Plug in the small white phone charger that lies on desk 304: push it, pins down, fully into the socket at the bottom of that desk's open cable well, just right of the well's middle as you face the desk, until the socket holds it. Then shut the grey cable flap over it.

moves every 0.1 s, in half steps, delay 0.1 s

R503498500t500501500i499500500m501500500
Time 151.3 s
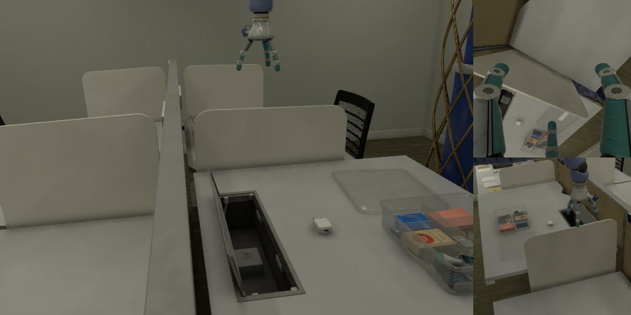C519 R519536609500600500599500514142t500418647i571541647m429541647e573460571

R501498493500496500500t500512500i490494500m510494500
R501498487500488500500
R500498476500474500500t500510499i491495499m509495499
R498498463500460500500t500507499i491495499m509495499
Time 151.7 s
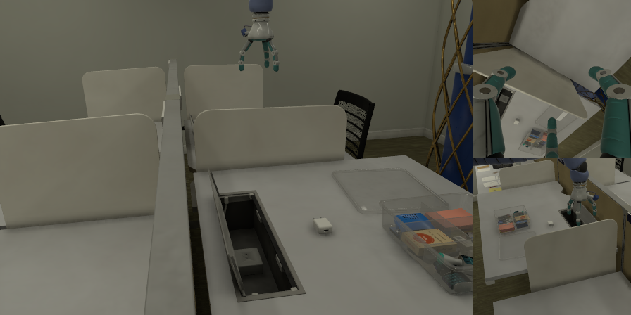C519 R518537608500600500598500519125t500429647i561535647m439535647e573460571

R496498448500444500500t500506500i490495500m510495500
R496498436500430500500t500505500i490494500m510494500
R495498422500416500500t500506500i489494500m511494500
R495500414500404500500t500507500i490494500m510494500
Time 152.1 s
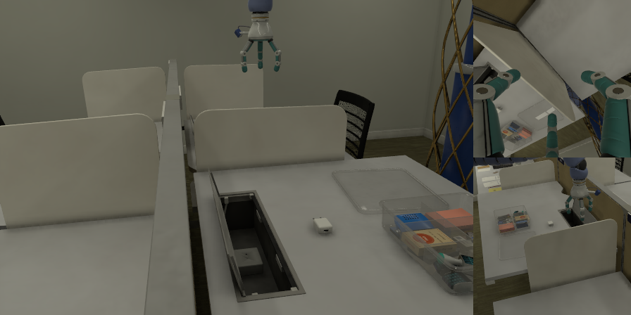C519 R517536599500600500585500552102t500437647i550529647m450529647e574461565

R495500408500396500500t500508500i490494500m510494500e503534443
R493500404500392500500t500509500i490494500m510494500e503540446
R495498405500392500500t500509500i491495500m509495500e503524443
R496500410500396500500t500509500i496497500m504497500e500510441
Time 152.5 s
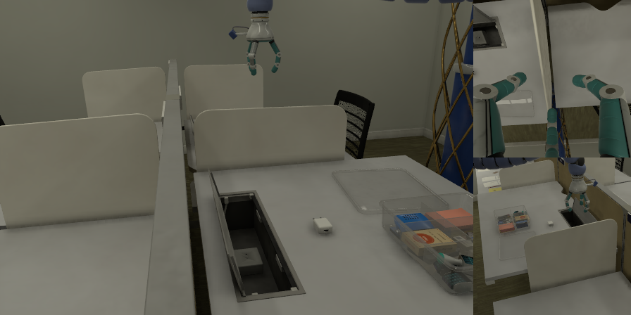C519 R516537582500600500537500593077t500447646i537522647m463522647e575466554

R498496408499400499500t500511500i497498500m503498500e500504443
R498498411499402499500t500502500i496498499m504498499e498496441
R496500410500400500500t500501500i499500500m501499500e500504441
R496500407500400500500t500504499i496498499m504498499e502502439
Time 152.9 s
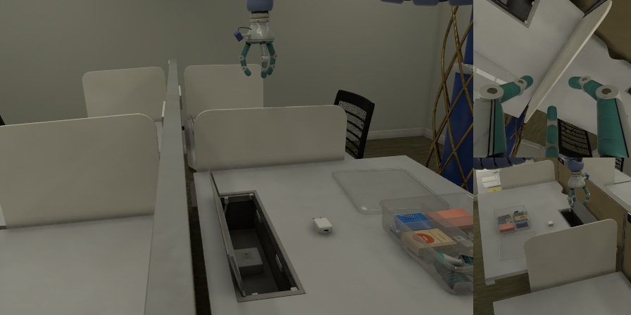C519 R515537566500600500475500597063t500456647i533519646m467519646e577468544

R496500407500400500500t500513497i487492496m513492496e500502441
R497504405500402500500t500505500i501500500m499501500
R497508405499400499500t500500501e498502441
R500512402500398500500e500510438
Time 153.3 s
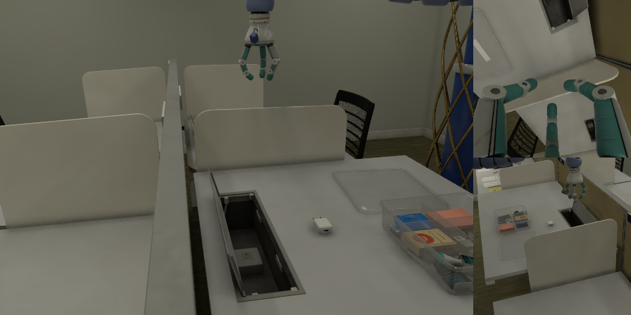C519 R514537549500600500423499564051t500464645i528516645m472516645e578468533

R501516395499394499500e500510438
R503520394500394500500e504510433
R505526394500394500500
R510528392499396501500e507516430
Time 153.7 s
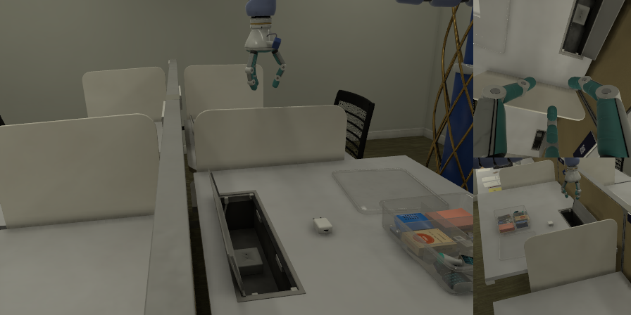C519 R513541531500600500400500504060t500462646i533519646m467519646e579470521

R513530398499398501500e512520437
R518532397500398500500e513522436
R523534396500396500500e517530440
R529536391500394500500e522544444
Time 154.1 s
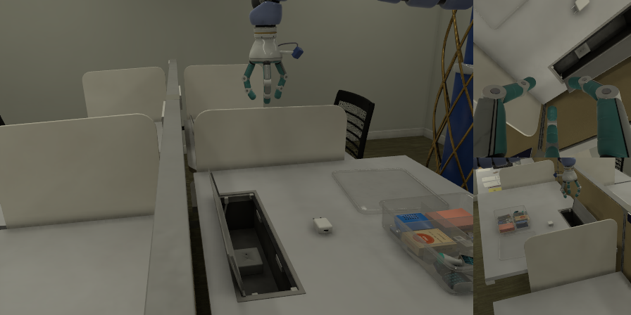C519 R515546512500600500418500443060t500462646i533519646m467519646e582473509

R538536391500392500500
R546534393500390500500
R551536397500390500500
R558536404499394499500
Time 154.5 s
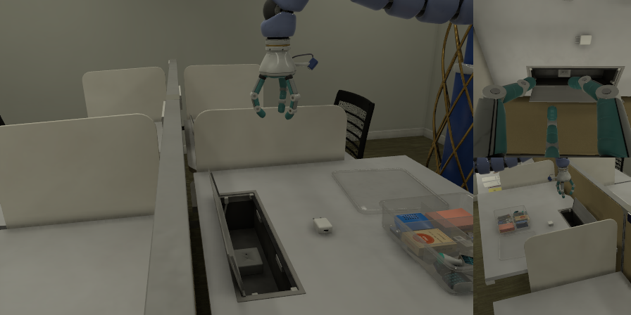C519 R522553492500600501471501404060t500462646i533519646m467519646e587482500

R561534412499398499500
R564530418499402499500
R566526419499400499500
R568526426499398499500e524544498
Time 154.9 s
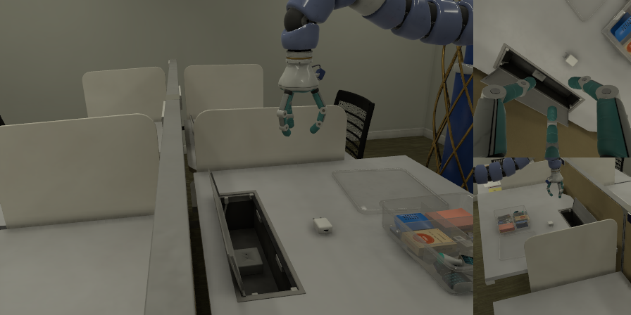C519 R532559476500600501534501406060t500462646i533519646m467519646e593494499

R565522435499402499500e528530490
R557516447499412499500e525520488
R546508458499428499500e519512488
R534506472499442499500e514508488
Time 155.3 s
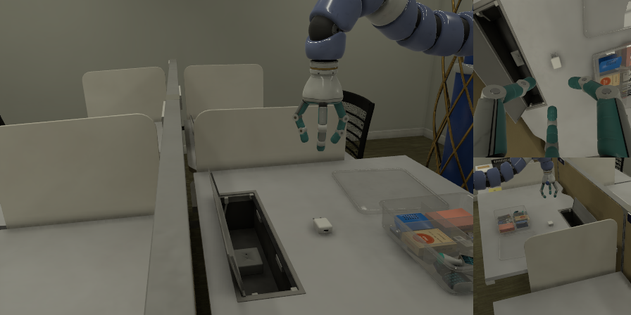C519 R543563464500600501581501441060t500462646i533519646m467519646e598501499

R523504483499458499500e509504490
R515500489500472500500e507502490
R507498498500486500500
hold
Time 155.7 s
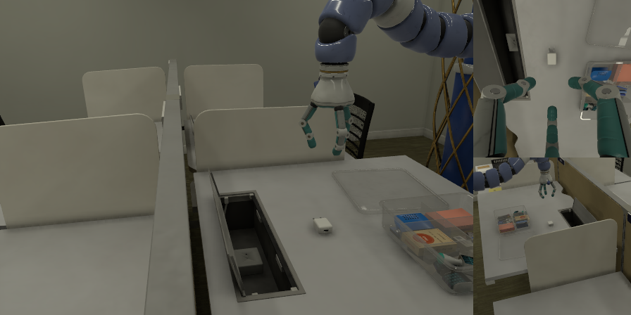C519 R547564460500600500593500463060t500462646i533519646m467519646e601501497

hold
R503498503
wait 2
R504496504
hold
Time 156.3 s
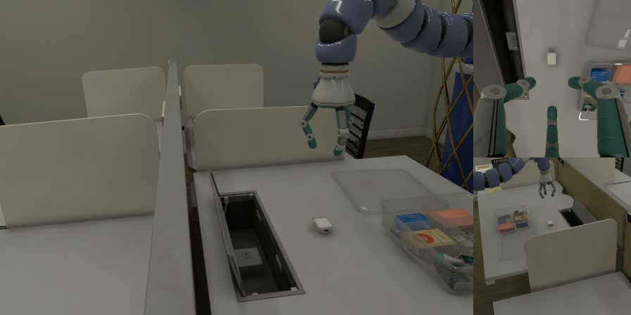C519 R547564460500600500593500464060t500462646i533519646m467519646e601501497

R504496504
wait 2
R503498503
R503504503e498508496
R503516503e498518496
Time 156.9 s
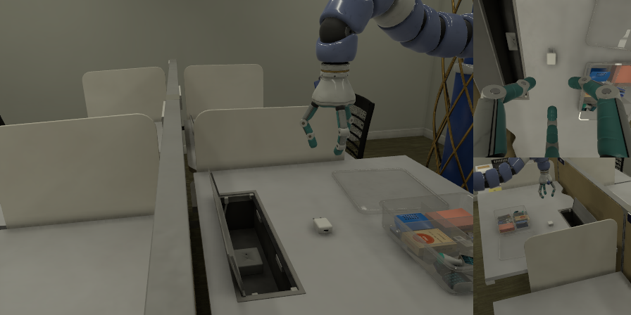C519 R547564460500600500593500464060t500462646i533519646m467519646e601501498

R503532503e500534494
R503546503e498546496
R503554503e500554497
R503554503e498556496
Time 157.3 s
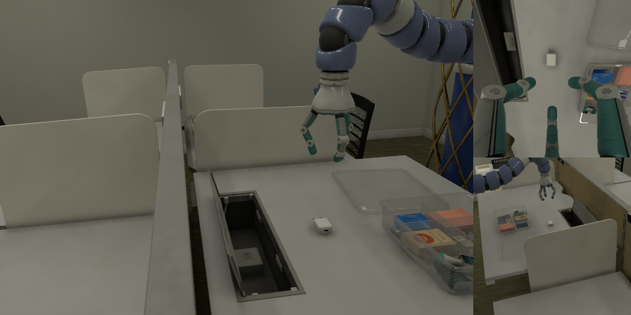C519 R547569460500600500593500464060t500462646i533519646m467519646e601506498

R503554503e498556496
R503550503e498554496
R501548501e498554496
R501550501e498554496
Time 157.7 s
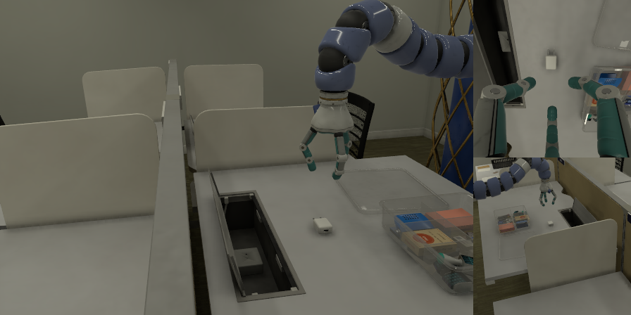C519 R547580460500600500593500464060t500462646i533519646m467519646e601516498

R503548503e497552497
R503546503e499550499
R503544503e498548496
R503544503e498548496
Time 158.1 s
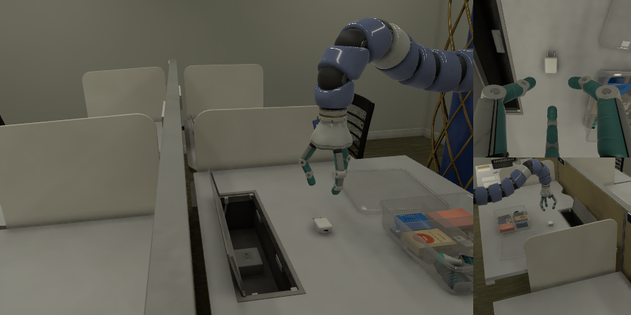C519 R547589460500600500593500464060t500462646i533519646m467519646e601525498

R503546503e498548496
R501542501e498546496
R501540501e498546496
R501540501e498546496
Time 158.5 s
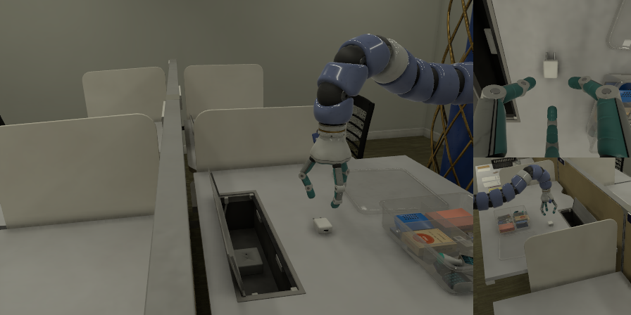C519 R547597460500600500593500464060t500462646i533519646m467519646e601534498

R503536503e498544496
R503524503e498532496
R503510503
hold
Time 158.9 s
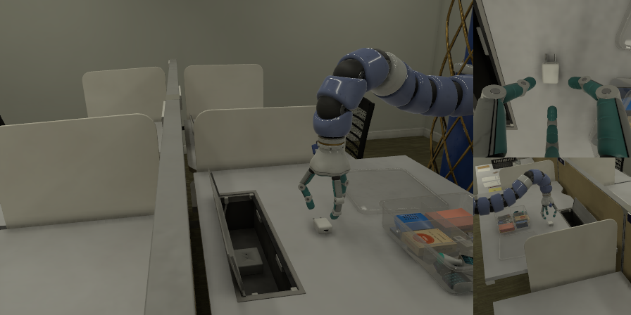C519 R547604460500600500593500464060t500462646i533519646m467519646e601541497

hold
R501508499
R500516494e494518495
R500526489500502500500e490530493
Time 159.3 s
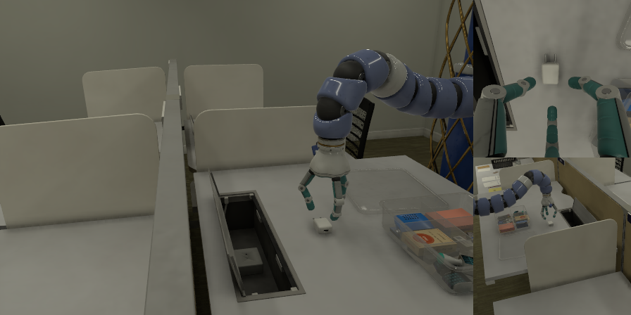C519 R547604460500600500593500464060t500462646i533519646m467519646e601542497

R498534487
R499538486
R500538492499502501500
R504534496
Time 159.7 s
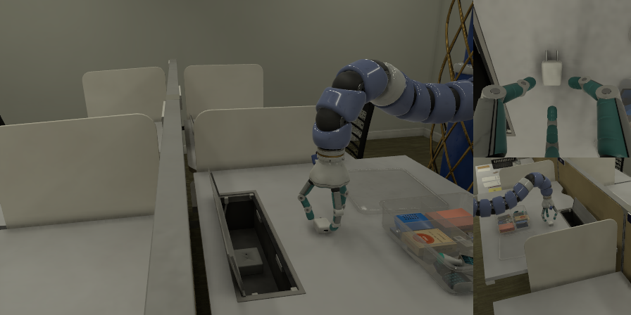C519 R547610457500600500593500463060t500462646i533519646m467519646e600546495

R501532501
R501522501
R500514503
R501506501
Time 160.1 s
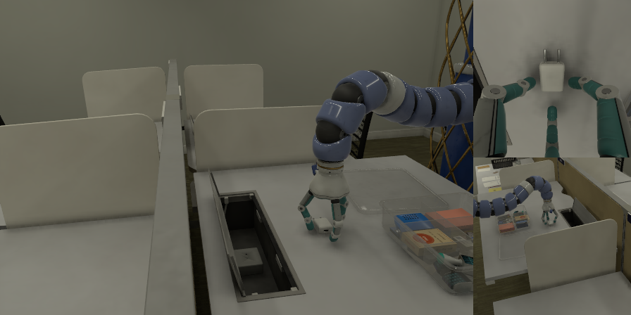C519 R547616457500600500593500463060t500462646i533519646m467519646e601550495

hold
hold
hold
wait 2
Rt500511500i490495500m510494500
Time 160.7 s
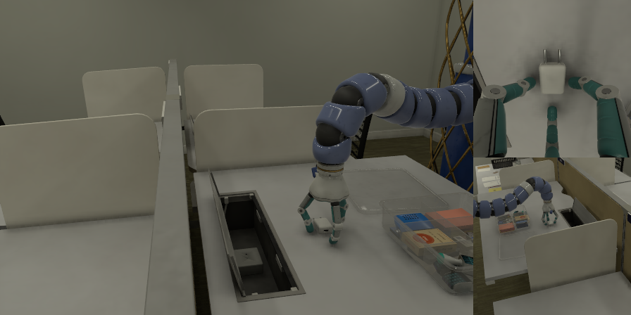C519 R547618457500600500593500463060t500462646i533519646m467519646e601551495

hold
Rt500512500i490494500m510494500
Rt500501500i499499500m501499500
hold
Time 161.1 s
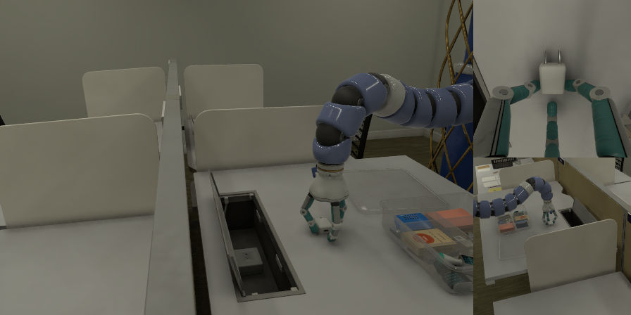C519 R547617457500600500593500463039t500472647i525515647m477514646e601551495

Rm498501500
Rt500502500i498498500m501500500
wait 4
R503492503
R503484503
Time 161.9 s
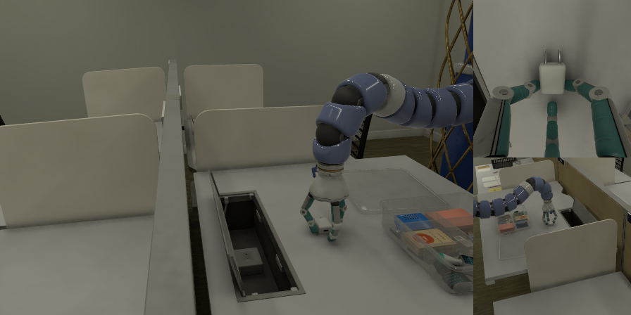C519 R547617457500600500593500463040t500472647i525515647m476514646e601551495

R500472503500502500500
R496462504500506500500
R489454509500514500500
R482452513500524500500
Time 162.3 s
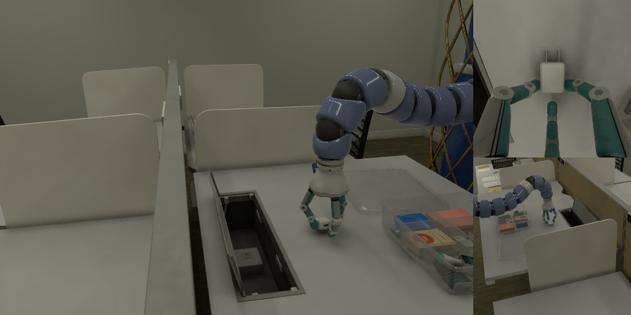C519 R546614457500600500592500462040t500472647i525515647m476514646e600549495

R474454517500534500500
R470460518501538499500
R474466517500534500500
R482474513500526500500
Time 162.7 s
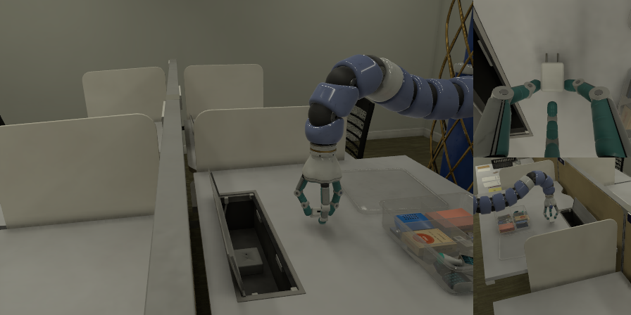C519 R542606459500600500584500445040t500472647i525515647m476514646e599542492

hold
R497492506
hold
hold
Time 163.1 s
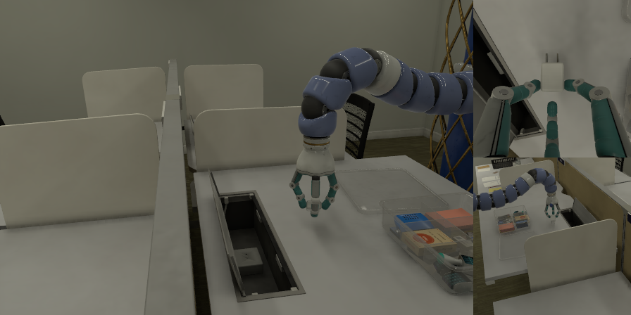C519 R539603461500600500577500436040t500472647i525515647m476514646e598538491

hold
hold
hold
R501496501
R500496500
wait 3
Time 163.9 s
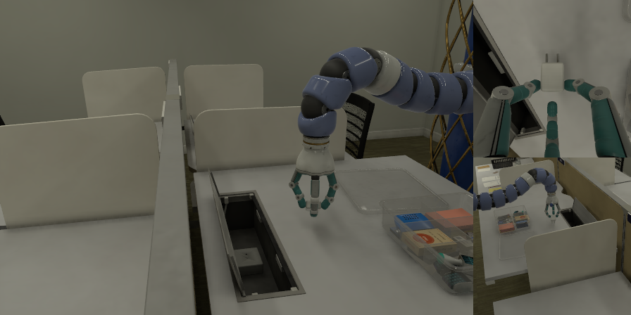C519 R539603460500600500577500436040t500472647i525515647m476514646e598538490

R496496504499508501500t500503499i497497498m502499499
R488494508494516503500t500505498i494496497m504497498
R474492511489528506500
R461490516486538509500t500505498m503498499e487500529
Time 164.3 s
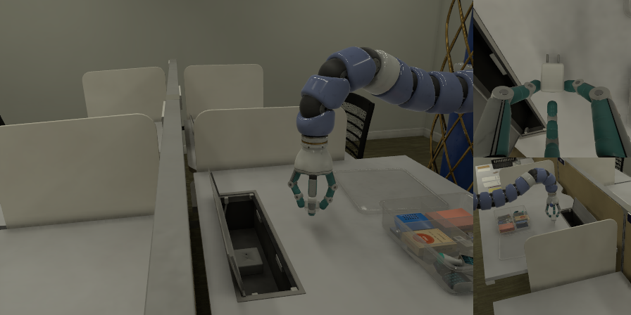C519 R537603461499600498573499432037t500473647i523515646m479512645e598538490

R450490519484548512500i496495499m502499500e481512545
R446492521481554512500i496494499e474524558
R444488519479558514500e478524556
R443486521479558514500e478526556
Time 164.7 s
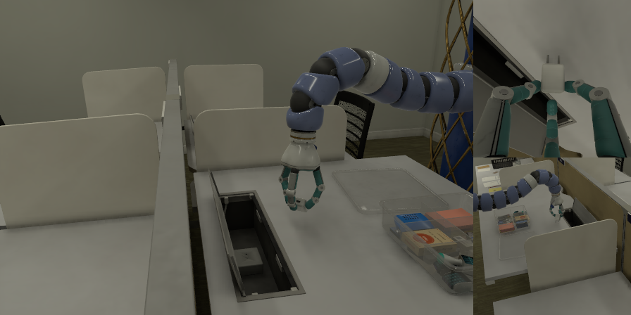C519 R528601463491599490550496414035t500473646i523515647m481511645e595538497

R443490521479558514500e477532552
R441496522481558515500e488530540
R439500522482558516500e487530526
R437504521487558518500e496524504
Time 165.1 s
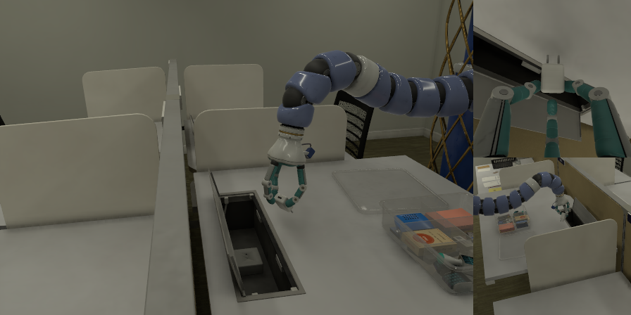C519 R517600466478596484517488402034t500473646i523515647m481511645e592543505

R436508520488558519500i496493498
R433510520491558519500
R441516519492552517500
R451524515495542514500
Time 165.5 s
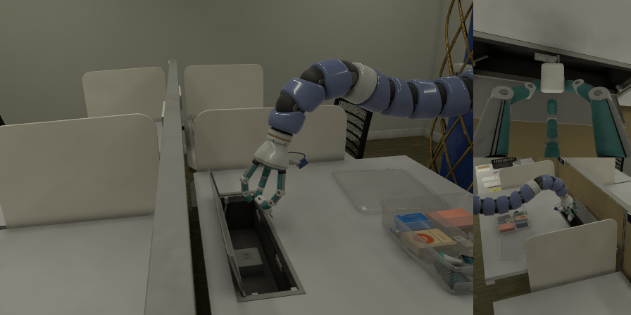C519 R504601470463592488483481403035t500473646i523515647m481511645e591545504

R469542513498528511500
R483548506499516507500
R496552504500508506500
R503548503
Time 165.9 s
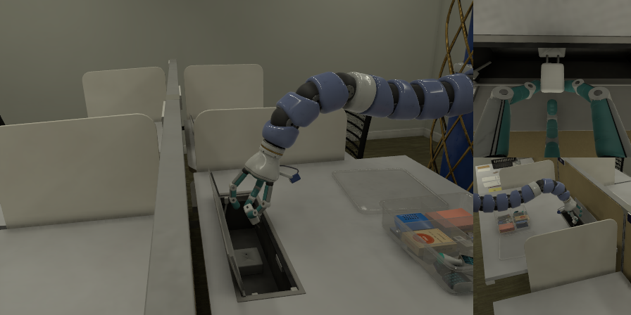C519 R498609472457590493468478408035t500473646i523515647m481511645e592547498

R513540501
R519528503500500500500
R526514505500500497500
R529502507501500496500
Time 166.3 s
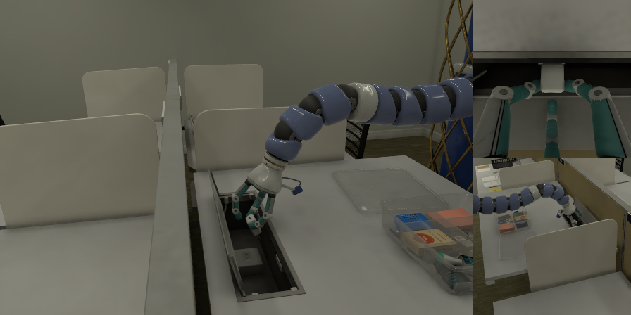C519 R500616472457590493468478408035t500473646i523515647m481511645e594552498

R527492506501500493500
R526488505501500490500
R521490503501500490500
R514492502501500493500
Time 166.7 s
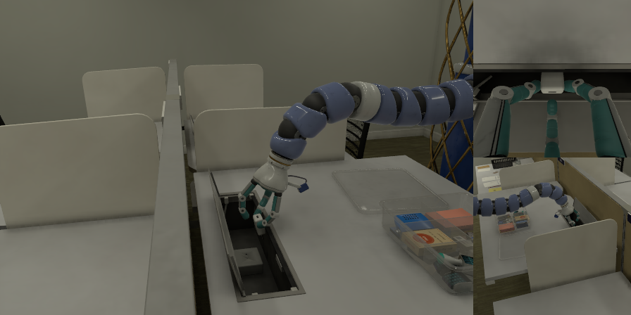C519 R505616472461592494467480408034t500473646i523514647m481511645e595552500

hold
hold
R503496503
hold
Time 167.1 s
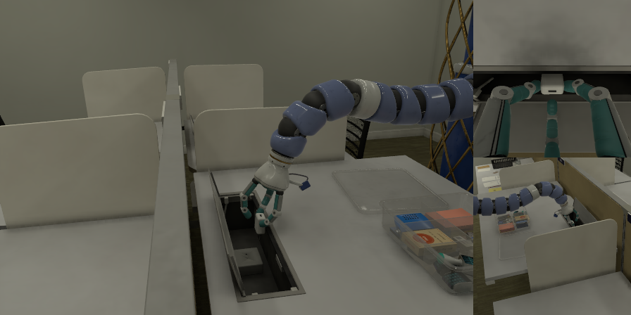C519 R505615473462593494467481408034t500473646i523514647m481511645e595551500

hold
R493496502
R482494499
R467492497
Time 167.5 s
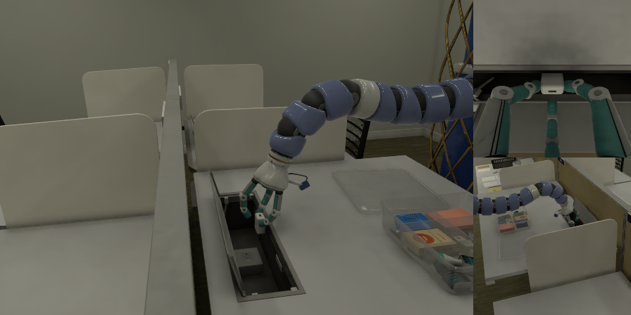C519 R505615473463593494467481408035t500473646i523514647m481511645e595551500

R459490497500500500500
R462492497
R470492497
R483492498
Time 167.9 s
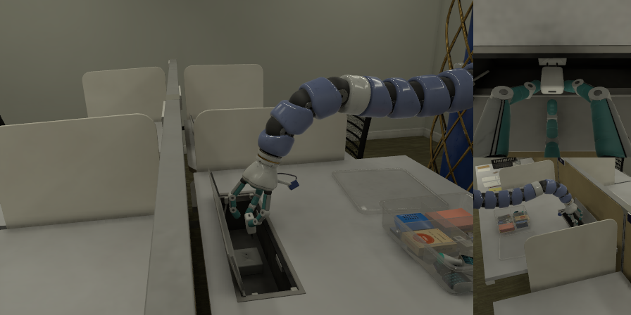C519 R498615472463593494467481408035t500473646i523514647m481511645e589545494

R493494502
hold
hold
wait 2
R500506503
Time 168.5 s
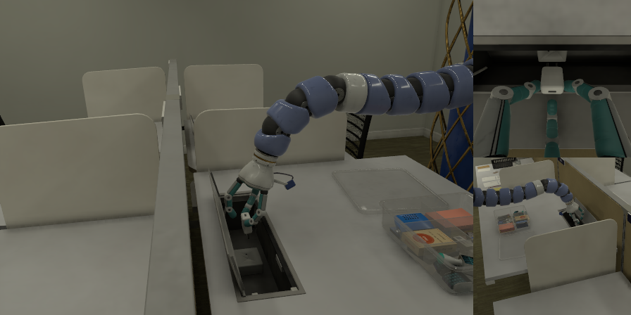C519 R496614471463593494467481408035t500473646i523514647m481511645e587543492

R500516503
R499528501500500503500
R499538501
R501540501
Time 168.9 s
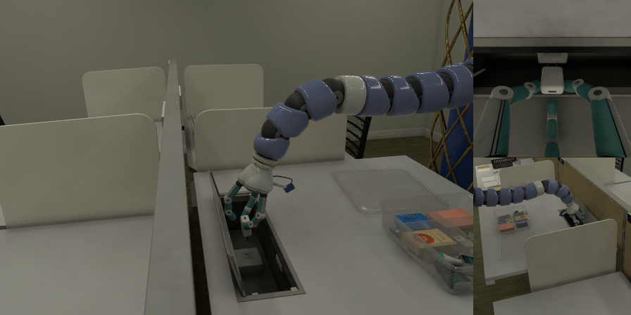C519 R495617471463593495467481408035t500473646i523514647m481511645e587544492

R500538503
R500534503
R503532503
R504526501
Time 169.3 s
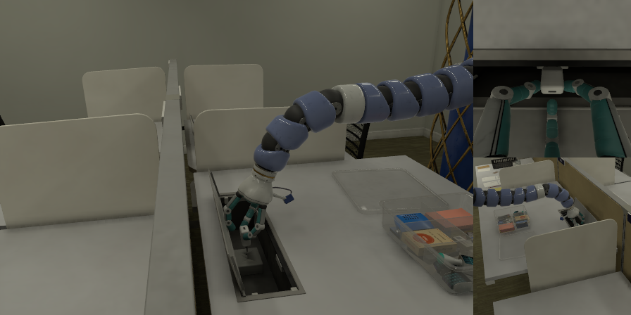C519 R495624471462592495467481408034t500473646i523514647m482510644e586547491

R503520503
R500514503t500504499m497502501
R500512503
R499508501499500501500
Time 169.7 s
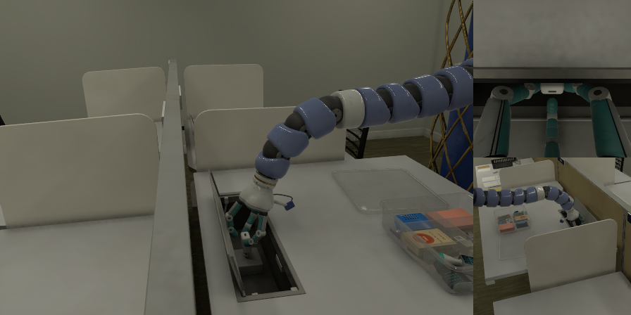C519 R496628471462592495467481408032t500473646i523514647m484509644e586549491

R499504501
hold
Rm495503502
hold
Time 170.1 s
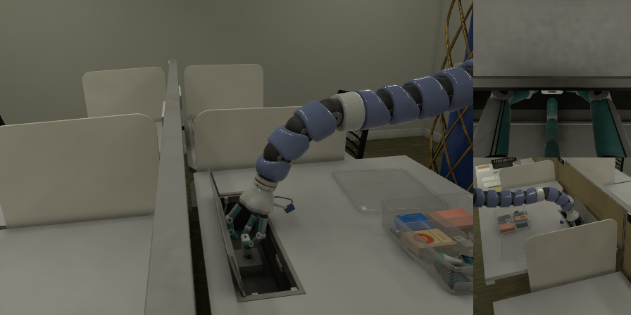C519 R495630471461592494467480408032t500472646i523514647m484509644e587551491

hold
R500502503t500508498i493491496m498500501
R503506503t500510497i491489495m500499500
R504508504
R506508503t500508497
R506506503m503499498
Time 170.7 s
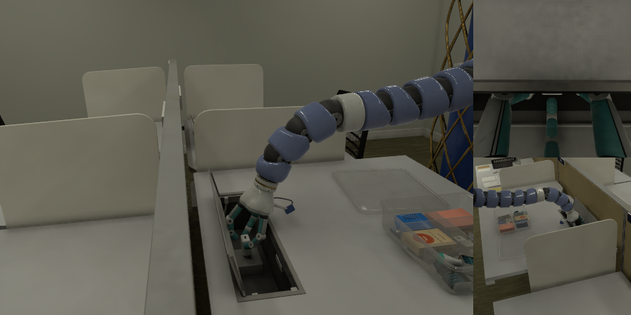C519 R496630471461592494467480408031t500474646i522515646m484508644e587551491

hold
hold
R501504501
hold
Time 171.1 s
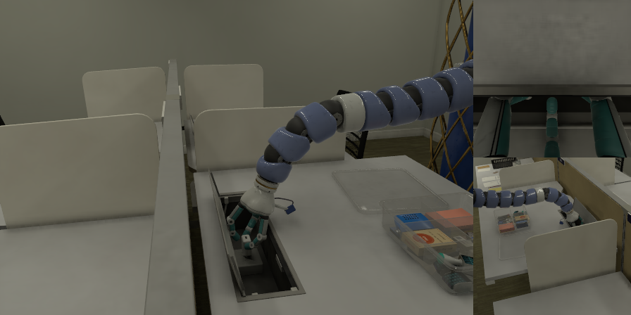C519 R496631471461592494467480408029t500474646i522515646m487507642e587551492

R501502501500500500500t500506498i493492497
Rt500502499i498497499
Rt500499500i501500500m499501500
Rt500497500i503501500m497502500
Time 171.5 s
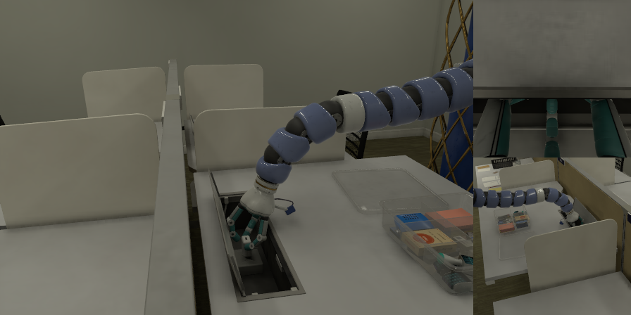C519 R496631471461592494467481408029t500474646i522516646m487507642e587551491

Rt500496500i503501500m496502500
hold
Rt500499500m497502501
Ri501499500m493504503
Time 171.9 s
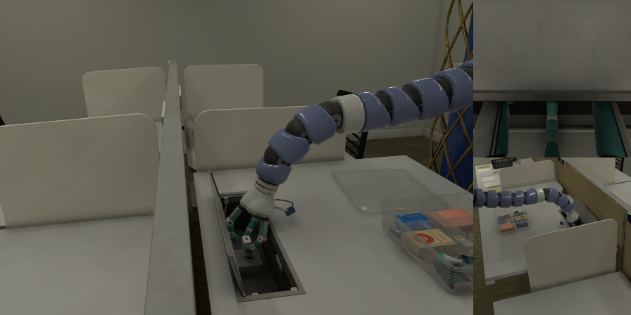C519 R496632471461592494467481408037t500470646i525517646m484509642e587552491

Rm493504503
R503490503m492504502
R504480504m492504502
R507466504m492505502
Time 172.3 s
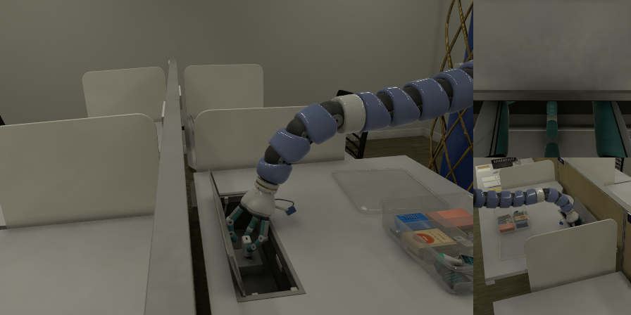C519 R497631471461592494467480408040t500470646i526516646m480511644e587552492

R509458502
R510456501m494504502
R509460502m498502501
R507472501t500499500i501500500m500500501
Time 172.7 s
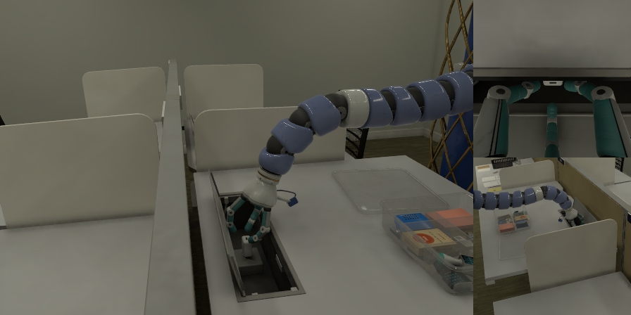C519 R498624472461592494467480408045t500470646i526516646m473516646e589551493

R504488501
Rt500499500
Rt500499501
hold
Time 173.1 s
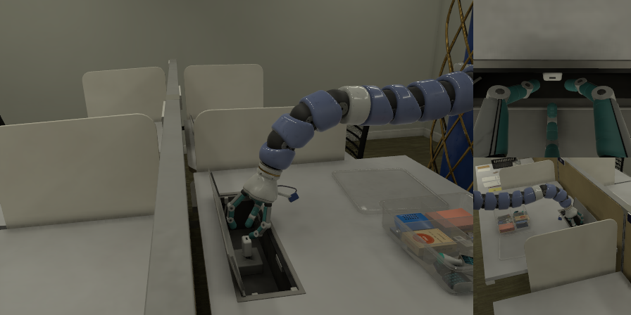C519 R498622472461592494467480408046t500469646i527516646m473516647e590550494

Rm499500500
hold
R503498503500500497500t500505500i497498500m504498500
R503498503500500494500
R502500504502500489500t500505500i497498500m504498500
R503500503502500483500t500505500i497498500m504497500
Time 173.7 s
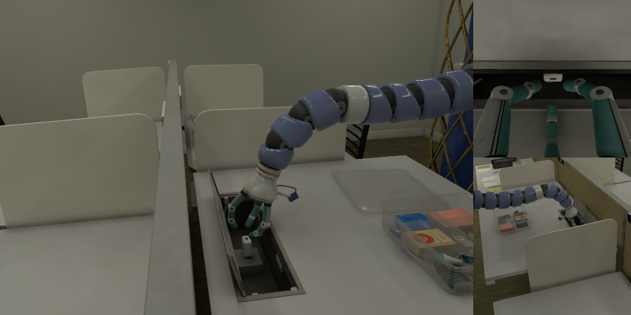C519 R498623472463593494467481408040t500473647i525515646m476514647e589549493

R503502503502500483500t500505500i497498500m504497500
R504508504502500483500t500505500i497498500m504498500
R503512503t500505500i497498500m504498500
R503518503t500505500i497498500m504498500
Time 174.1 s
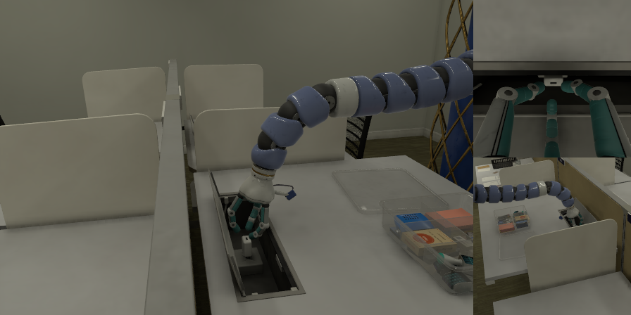C519 R499624472473596496465486407030t500479647i521513646m481511647e583542490

R503522503t500505500i497498500m504498500
R503522503t500505500i497498500m504497500
R503522500t500505500i497498501m504497500
R501526501t500505500i497498501m505497500
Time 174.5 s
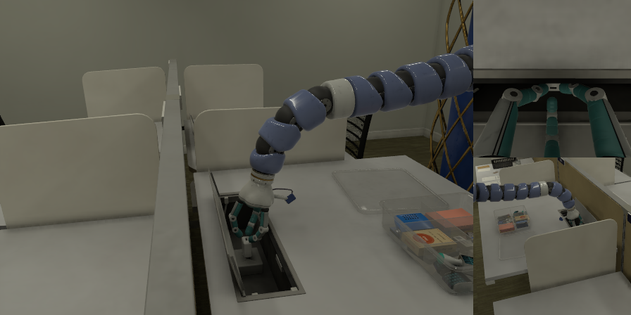C519 R499628472474597496465487407019t500486646i518511646m485508647e580541490

R499530501t500504501i502500501m505498500
R499530501t500502501i504500501m505498500
R499526501t500502501m505497499
Rt500501502m505497500
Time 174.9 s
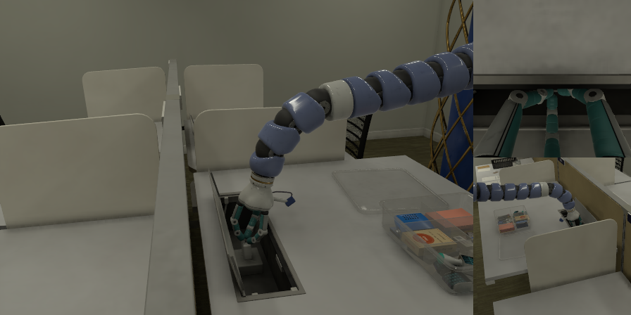C519 R499630472474597496465486407007t500494645i514510644m491506647e579542490

Rt500501502i505501503m505497500
Rt500497502m502498499
R503522500t500505498i494494498m513492492
Rt500513492i484489491m523486482
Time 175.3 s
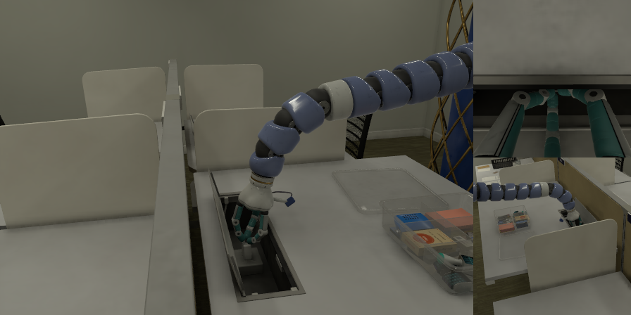C519 R499630472474597496465486407005t500496645i515510644m492506648e579542490

Rt500518488i478485486m528482476
R503512500i483489488
R506498500t500515490m526482478
R506480500t500497504i505502506m502496501
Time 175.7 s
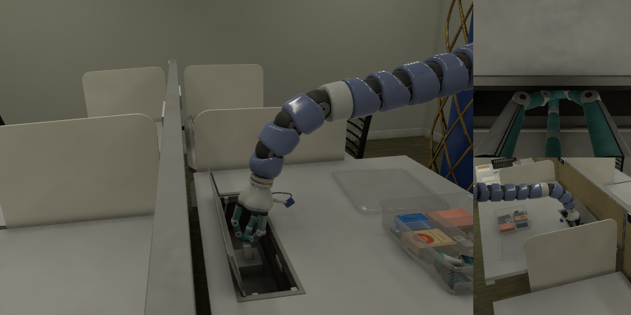C519 R498630473474596496465486407000t500499643i508506641m495506646e579542490

R506456497
R504434498i503501504m502495499
R504424498500500500500i498498501
R506436500i496497500e500460492
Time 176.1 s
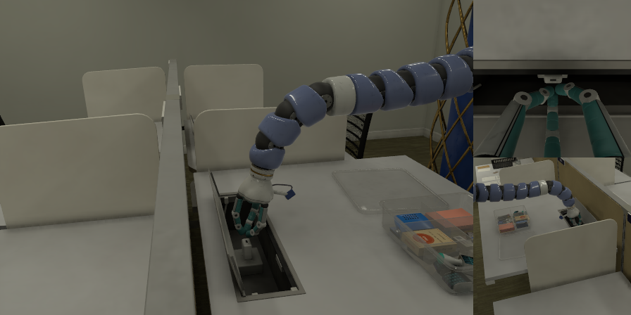C519 R499623472474596496465486407002t500495647i512507647m493505649e581540490

R503448500i495497500e495466493
R501464501i495497500
R503480503i494497499
Rt500507496i491495495m511493493
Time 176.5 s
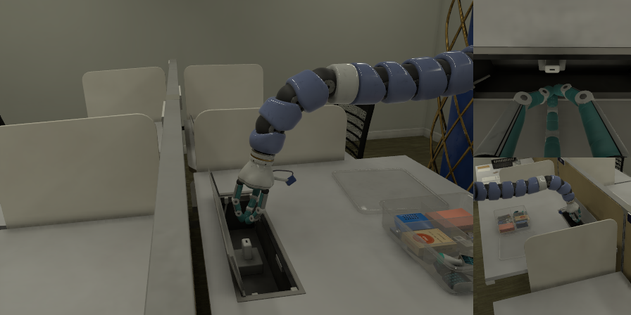C519 R499614472474597496465487407000t500495647i508505648m493505649e582535489

Rt500512493i485491490m518489488
Rt500519488i477487482m526484480
Rt500523485i473484477m530481474
R500490503499500501500t500522485
R500478503499500504500
R496456502498500511500
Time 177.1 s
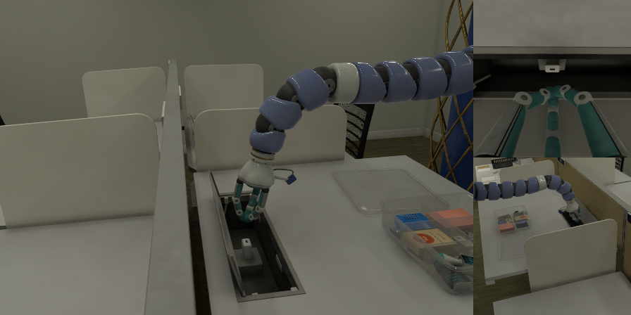C519 R499614472474597496465487407000t500496646i506505647m495505648e582535489

R492432500498500517500
R482416499498502520500
R469410498497500521500
R452420496497500519500
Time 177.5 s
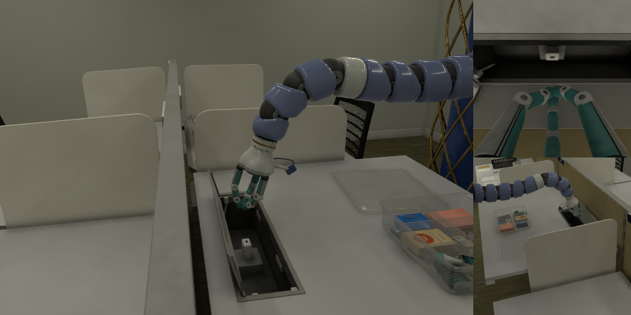C519 R497603472466594495466483408000t500497646i506505647m495505648e586534490

R437440494498500514500
R433462493
R439482493500500506500
R445494495
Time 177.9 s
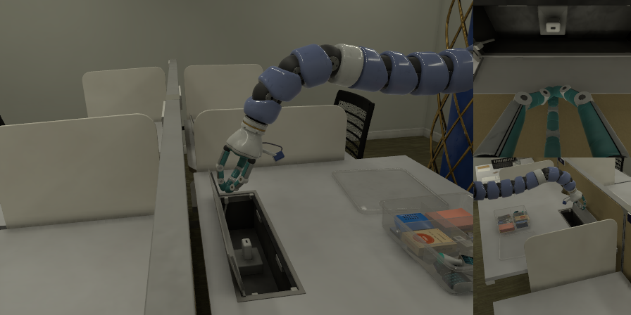C519 R486592470458591494467478408000t500497646i506505647m495505648e582527489

R455508496
R462514497
R473522497
R482528499
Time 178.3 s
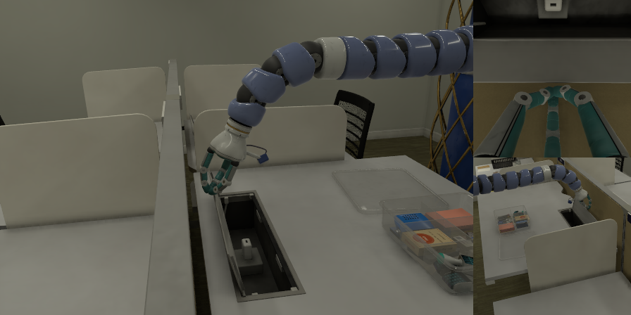C519 R477593469457590494468479408000t500497646i506505647m495505648e572519488

R493536502
R497532503
R501524501
hold
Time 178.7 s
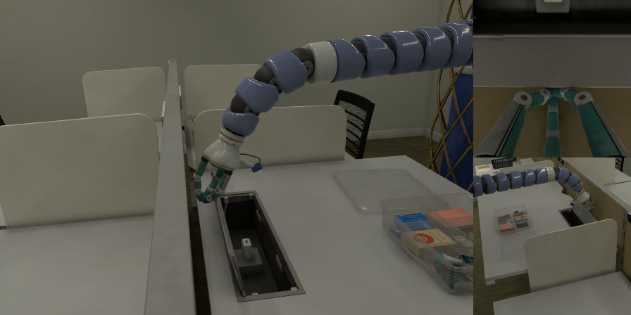C519 R474599468457590494468479408000t500497646i506505647m495505648e568520491

R506504503
hold
hold
R506498503
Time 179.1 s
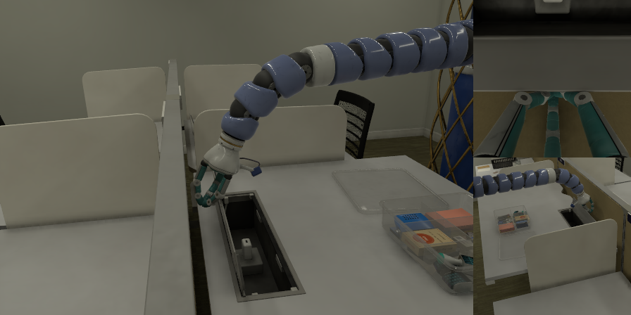C519 R473601468457590494468478408000t500497646i506505647m495505648e567521492

hold
R510496504
R516494504
R524492503499500499500
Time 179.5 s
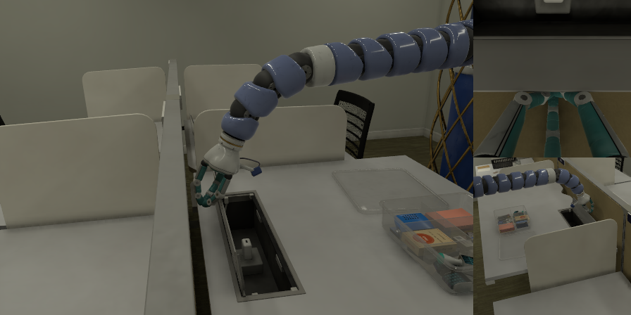C519 R474601468457590494468478408000t500497646i506505647m495505648e567521492

R530490506
R537488507501500499500
R544490508503500497500
R551492509e540498483
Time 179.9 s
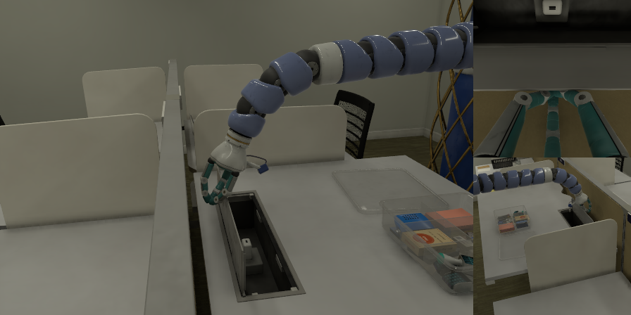C519 R479599469457590493468478408000t500497646i506505647m495505648e572520489

R556498510501500496500e540500483
R560502512501500496500e543496485
R560512512503500494500e538496486
R560516509503502494500
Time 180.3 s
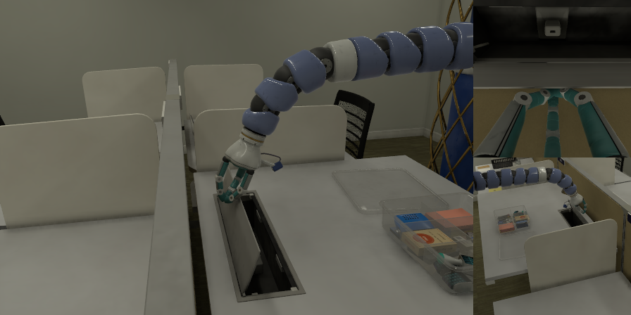C519 R488600471460591493468479408000t500497646i506505647m495505648e580518486

R556522508
R551528509501500496500
R546536509503500494500
R539540508501500493500
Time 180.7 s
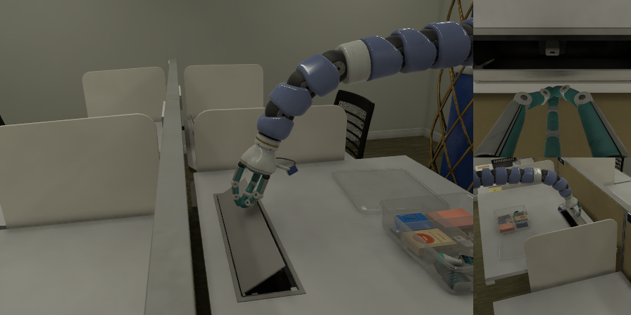C519 R498605472462592494467480408000t500497646i506505647m495505648e588517484

R529540507
R523538505501500496500
R517532505
R514528505500500497500
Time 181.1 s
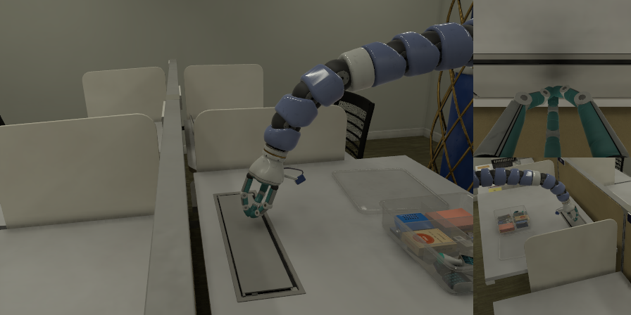C519 R503612472465593495466482408000t500497646i506505647m495505648e590519483

R510520504
R509512502
hold
hold
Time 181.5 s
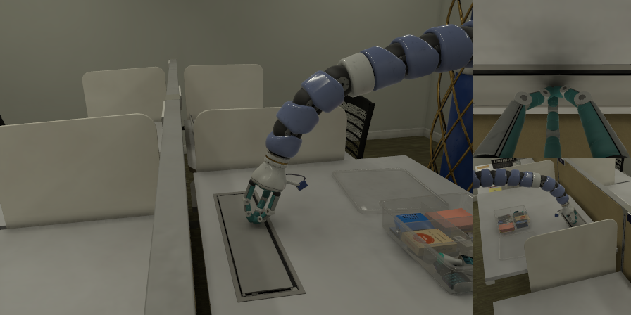C519 R504616473466594495466482408000t500497646i506505647m495505648e590521484

R503498503
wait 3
Re497516500
Re501524501
Re506534503
R500498503
hold
Re516564506
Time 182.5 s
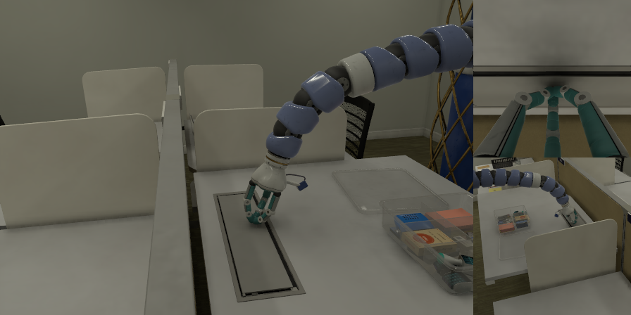C519 R504616473466594495466482408000t500497646i506505647m495505648e590521484

Re522574509
R503496500500500500500e520576510
Re513564512
Re508546512
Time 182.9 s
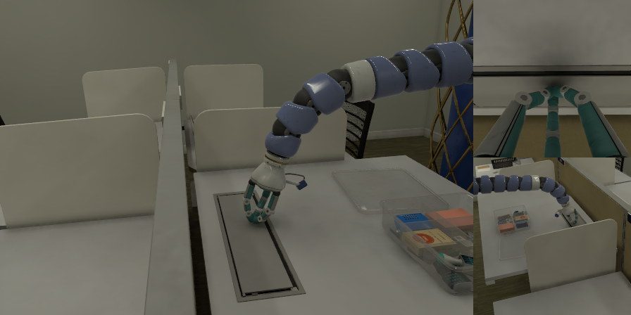C519 R504616473466594495466483408000t500497646i506505647m495505648e592529485

Re503536514
R501498501e501532514
Re499530516
R500496503e496526516
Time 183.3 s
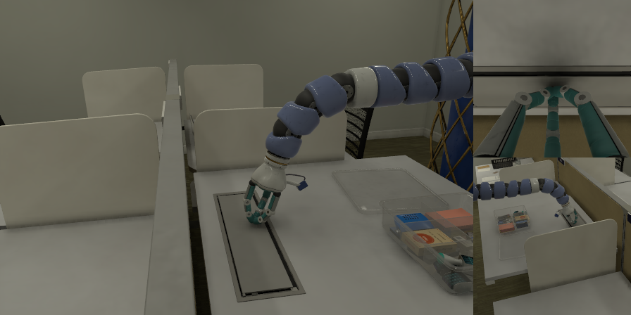C519 R505616473466594495466483408000t500497646i506505647m495505648e594536487

Re494530519
Re494528519
Re495528520
Re495528523
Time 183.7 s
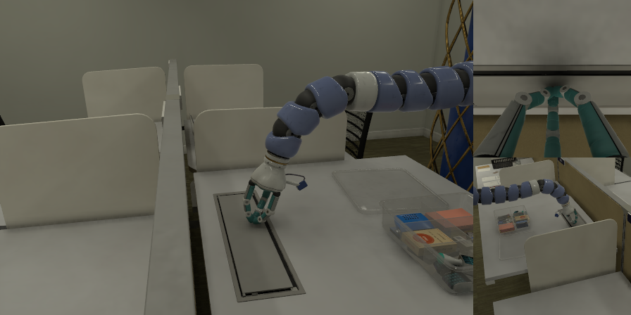C519 R504616473466594495466483408000t500497646i506505647m495505648e594541490

R503500503e494528521
Re492524520
Re494522519
Re491522519
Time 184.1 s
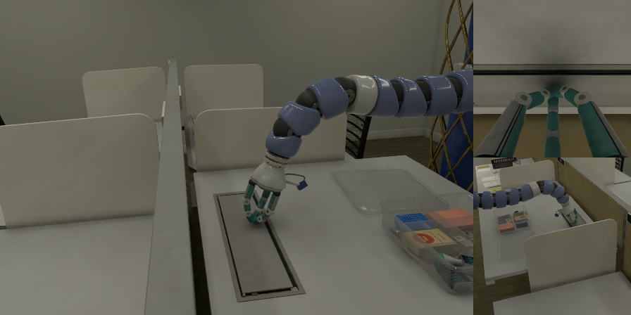C519 R504616473466594495466483408000t500497646i506505647m495505648e593545494

Re491522519
Re489518517
R503496503t500520487i476484479m527482476
R504488501t500501496i492494491m510492490
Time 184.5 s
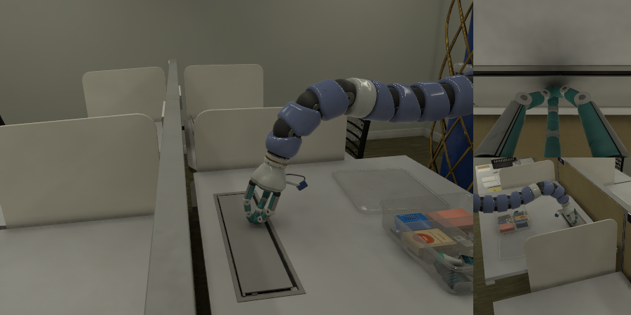C519 R504616473466594495466483408000t500497646i506505647m495505648e592549497

R509478502500500497500t500469503i523512502m478511501e495496506
R513460504t500451501i542524501m459522500e496482502
R516446506500500494500e497462494
R521428506501500493500t500474498i526515498m471516498
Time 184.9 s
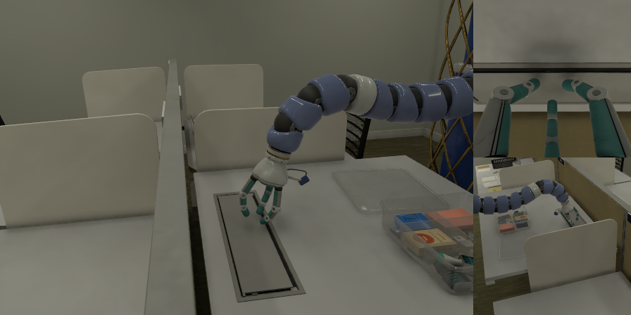C519 R506612473467594495466483408059t500459649i532519649m470518649e592549499

R527416506501500493500t500489498
R530406506502500491500t500495499i505503499
R530400506501500490500
R533400506501500490500e492446506
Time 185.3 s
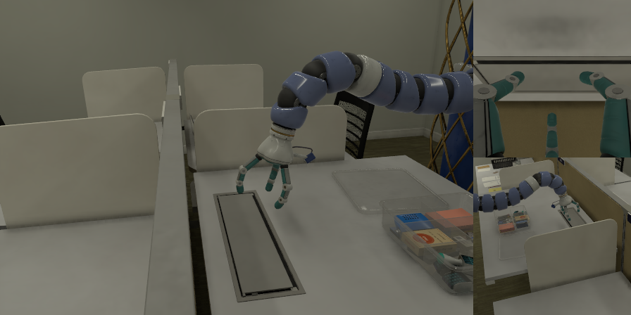C519 R510597474471596496465485407099t500442646i549529646m450529646e593541500

R533406506500500492500e489450506
R524426506501500493500e490462505
R517446505e491470498
R509472505e495482493
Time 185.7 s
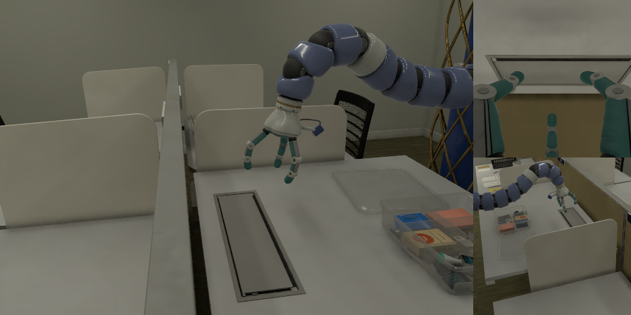C519 R515582474475597496465487407100t500442646i550529646m449529646e592532502

Re495492493
hold
R503498503
hold
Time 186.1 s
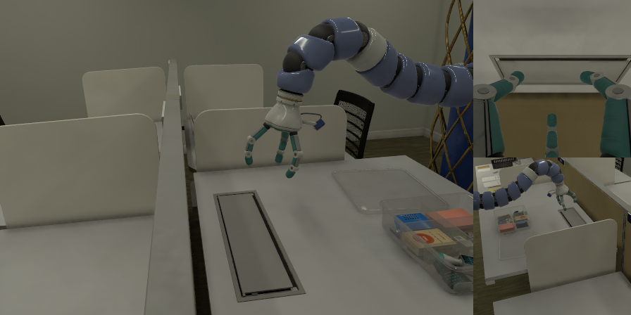C519 R516580475476597496464488407100t500442646i550529646m449529646e592529501

hold
hold
hold
hold
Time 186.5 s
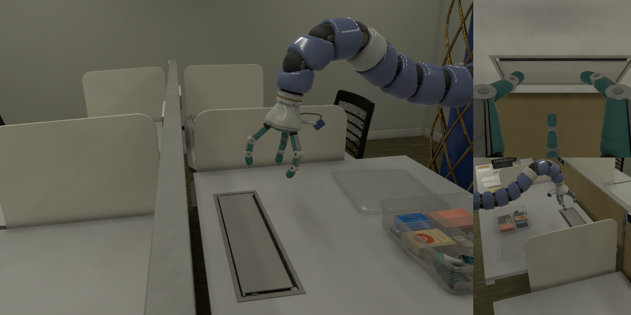C519 R516580474476597497464488407100t500442646i550529646m449529646e592529501

hold
hold
hold
hold
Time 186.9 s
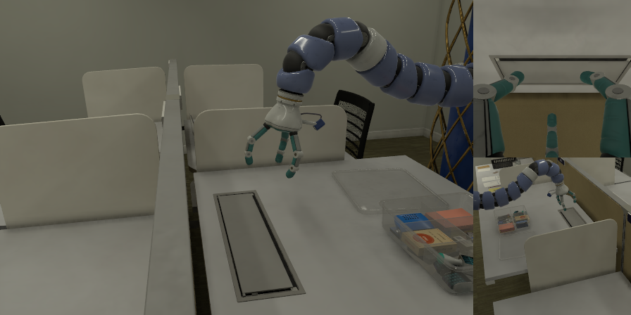C519 R516580474476597497464488407100t500442646i550529646m449529646e592529501

done
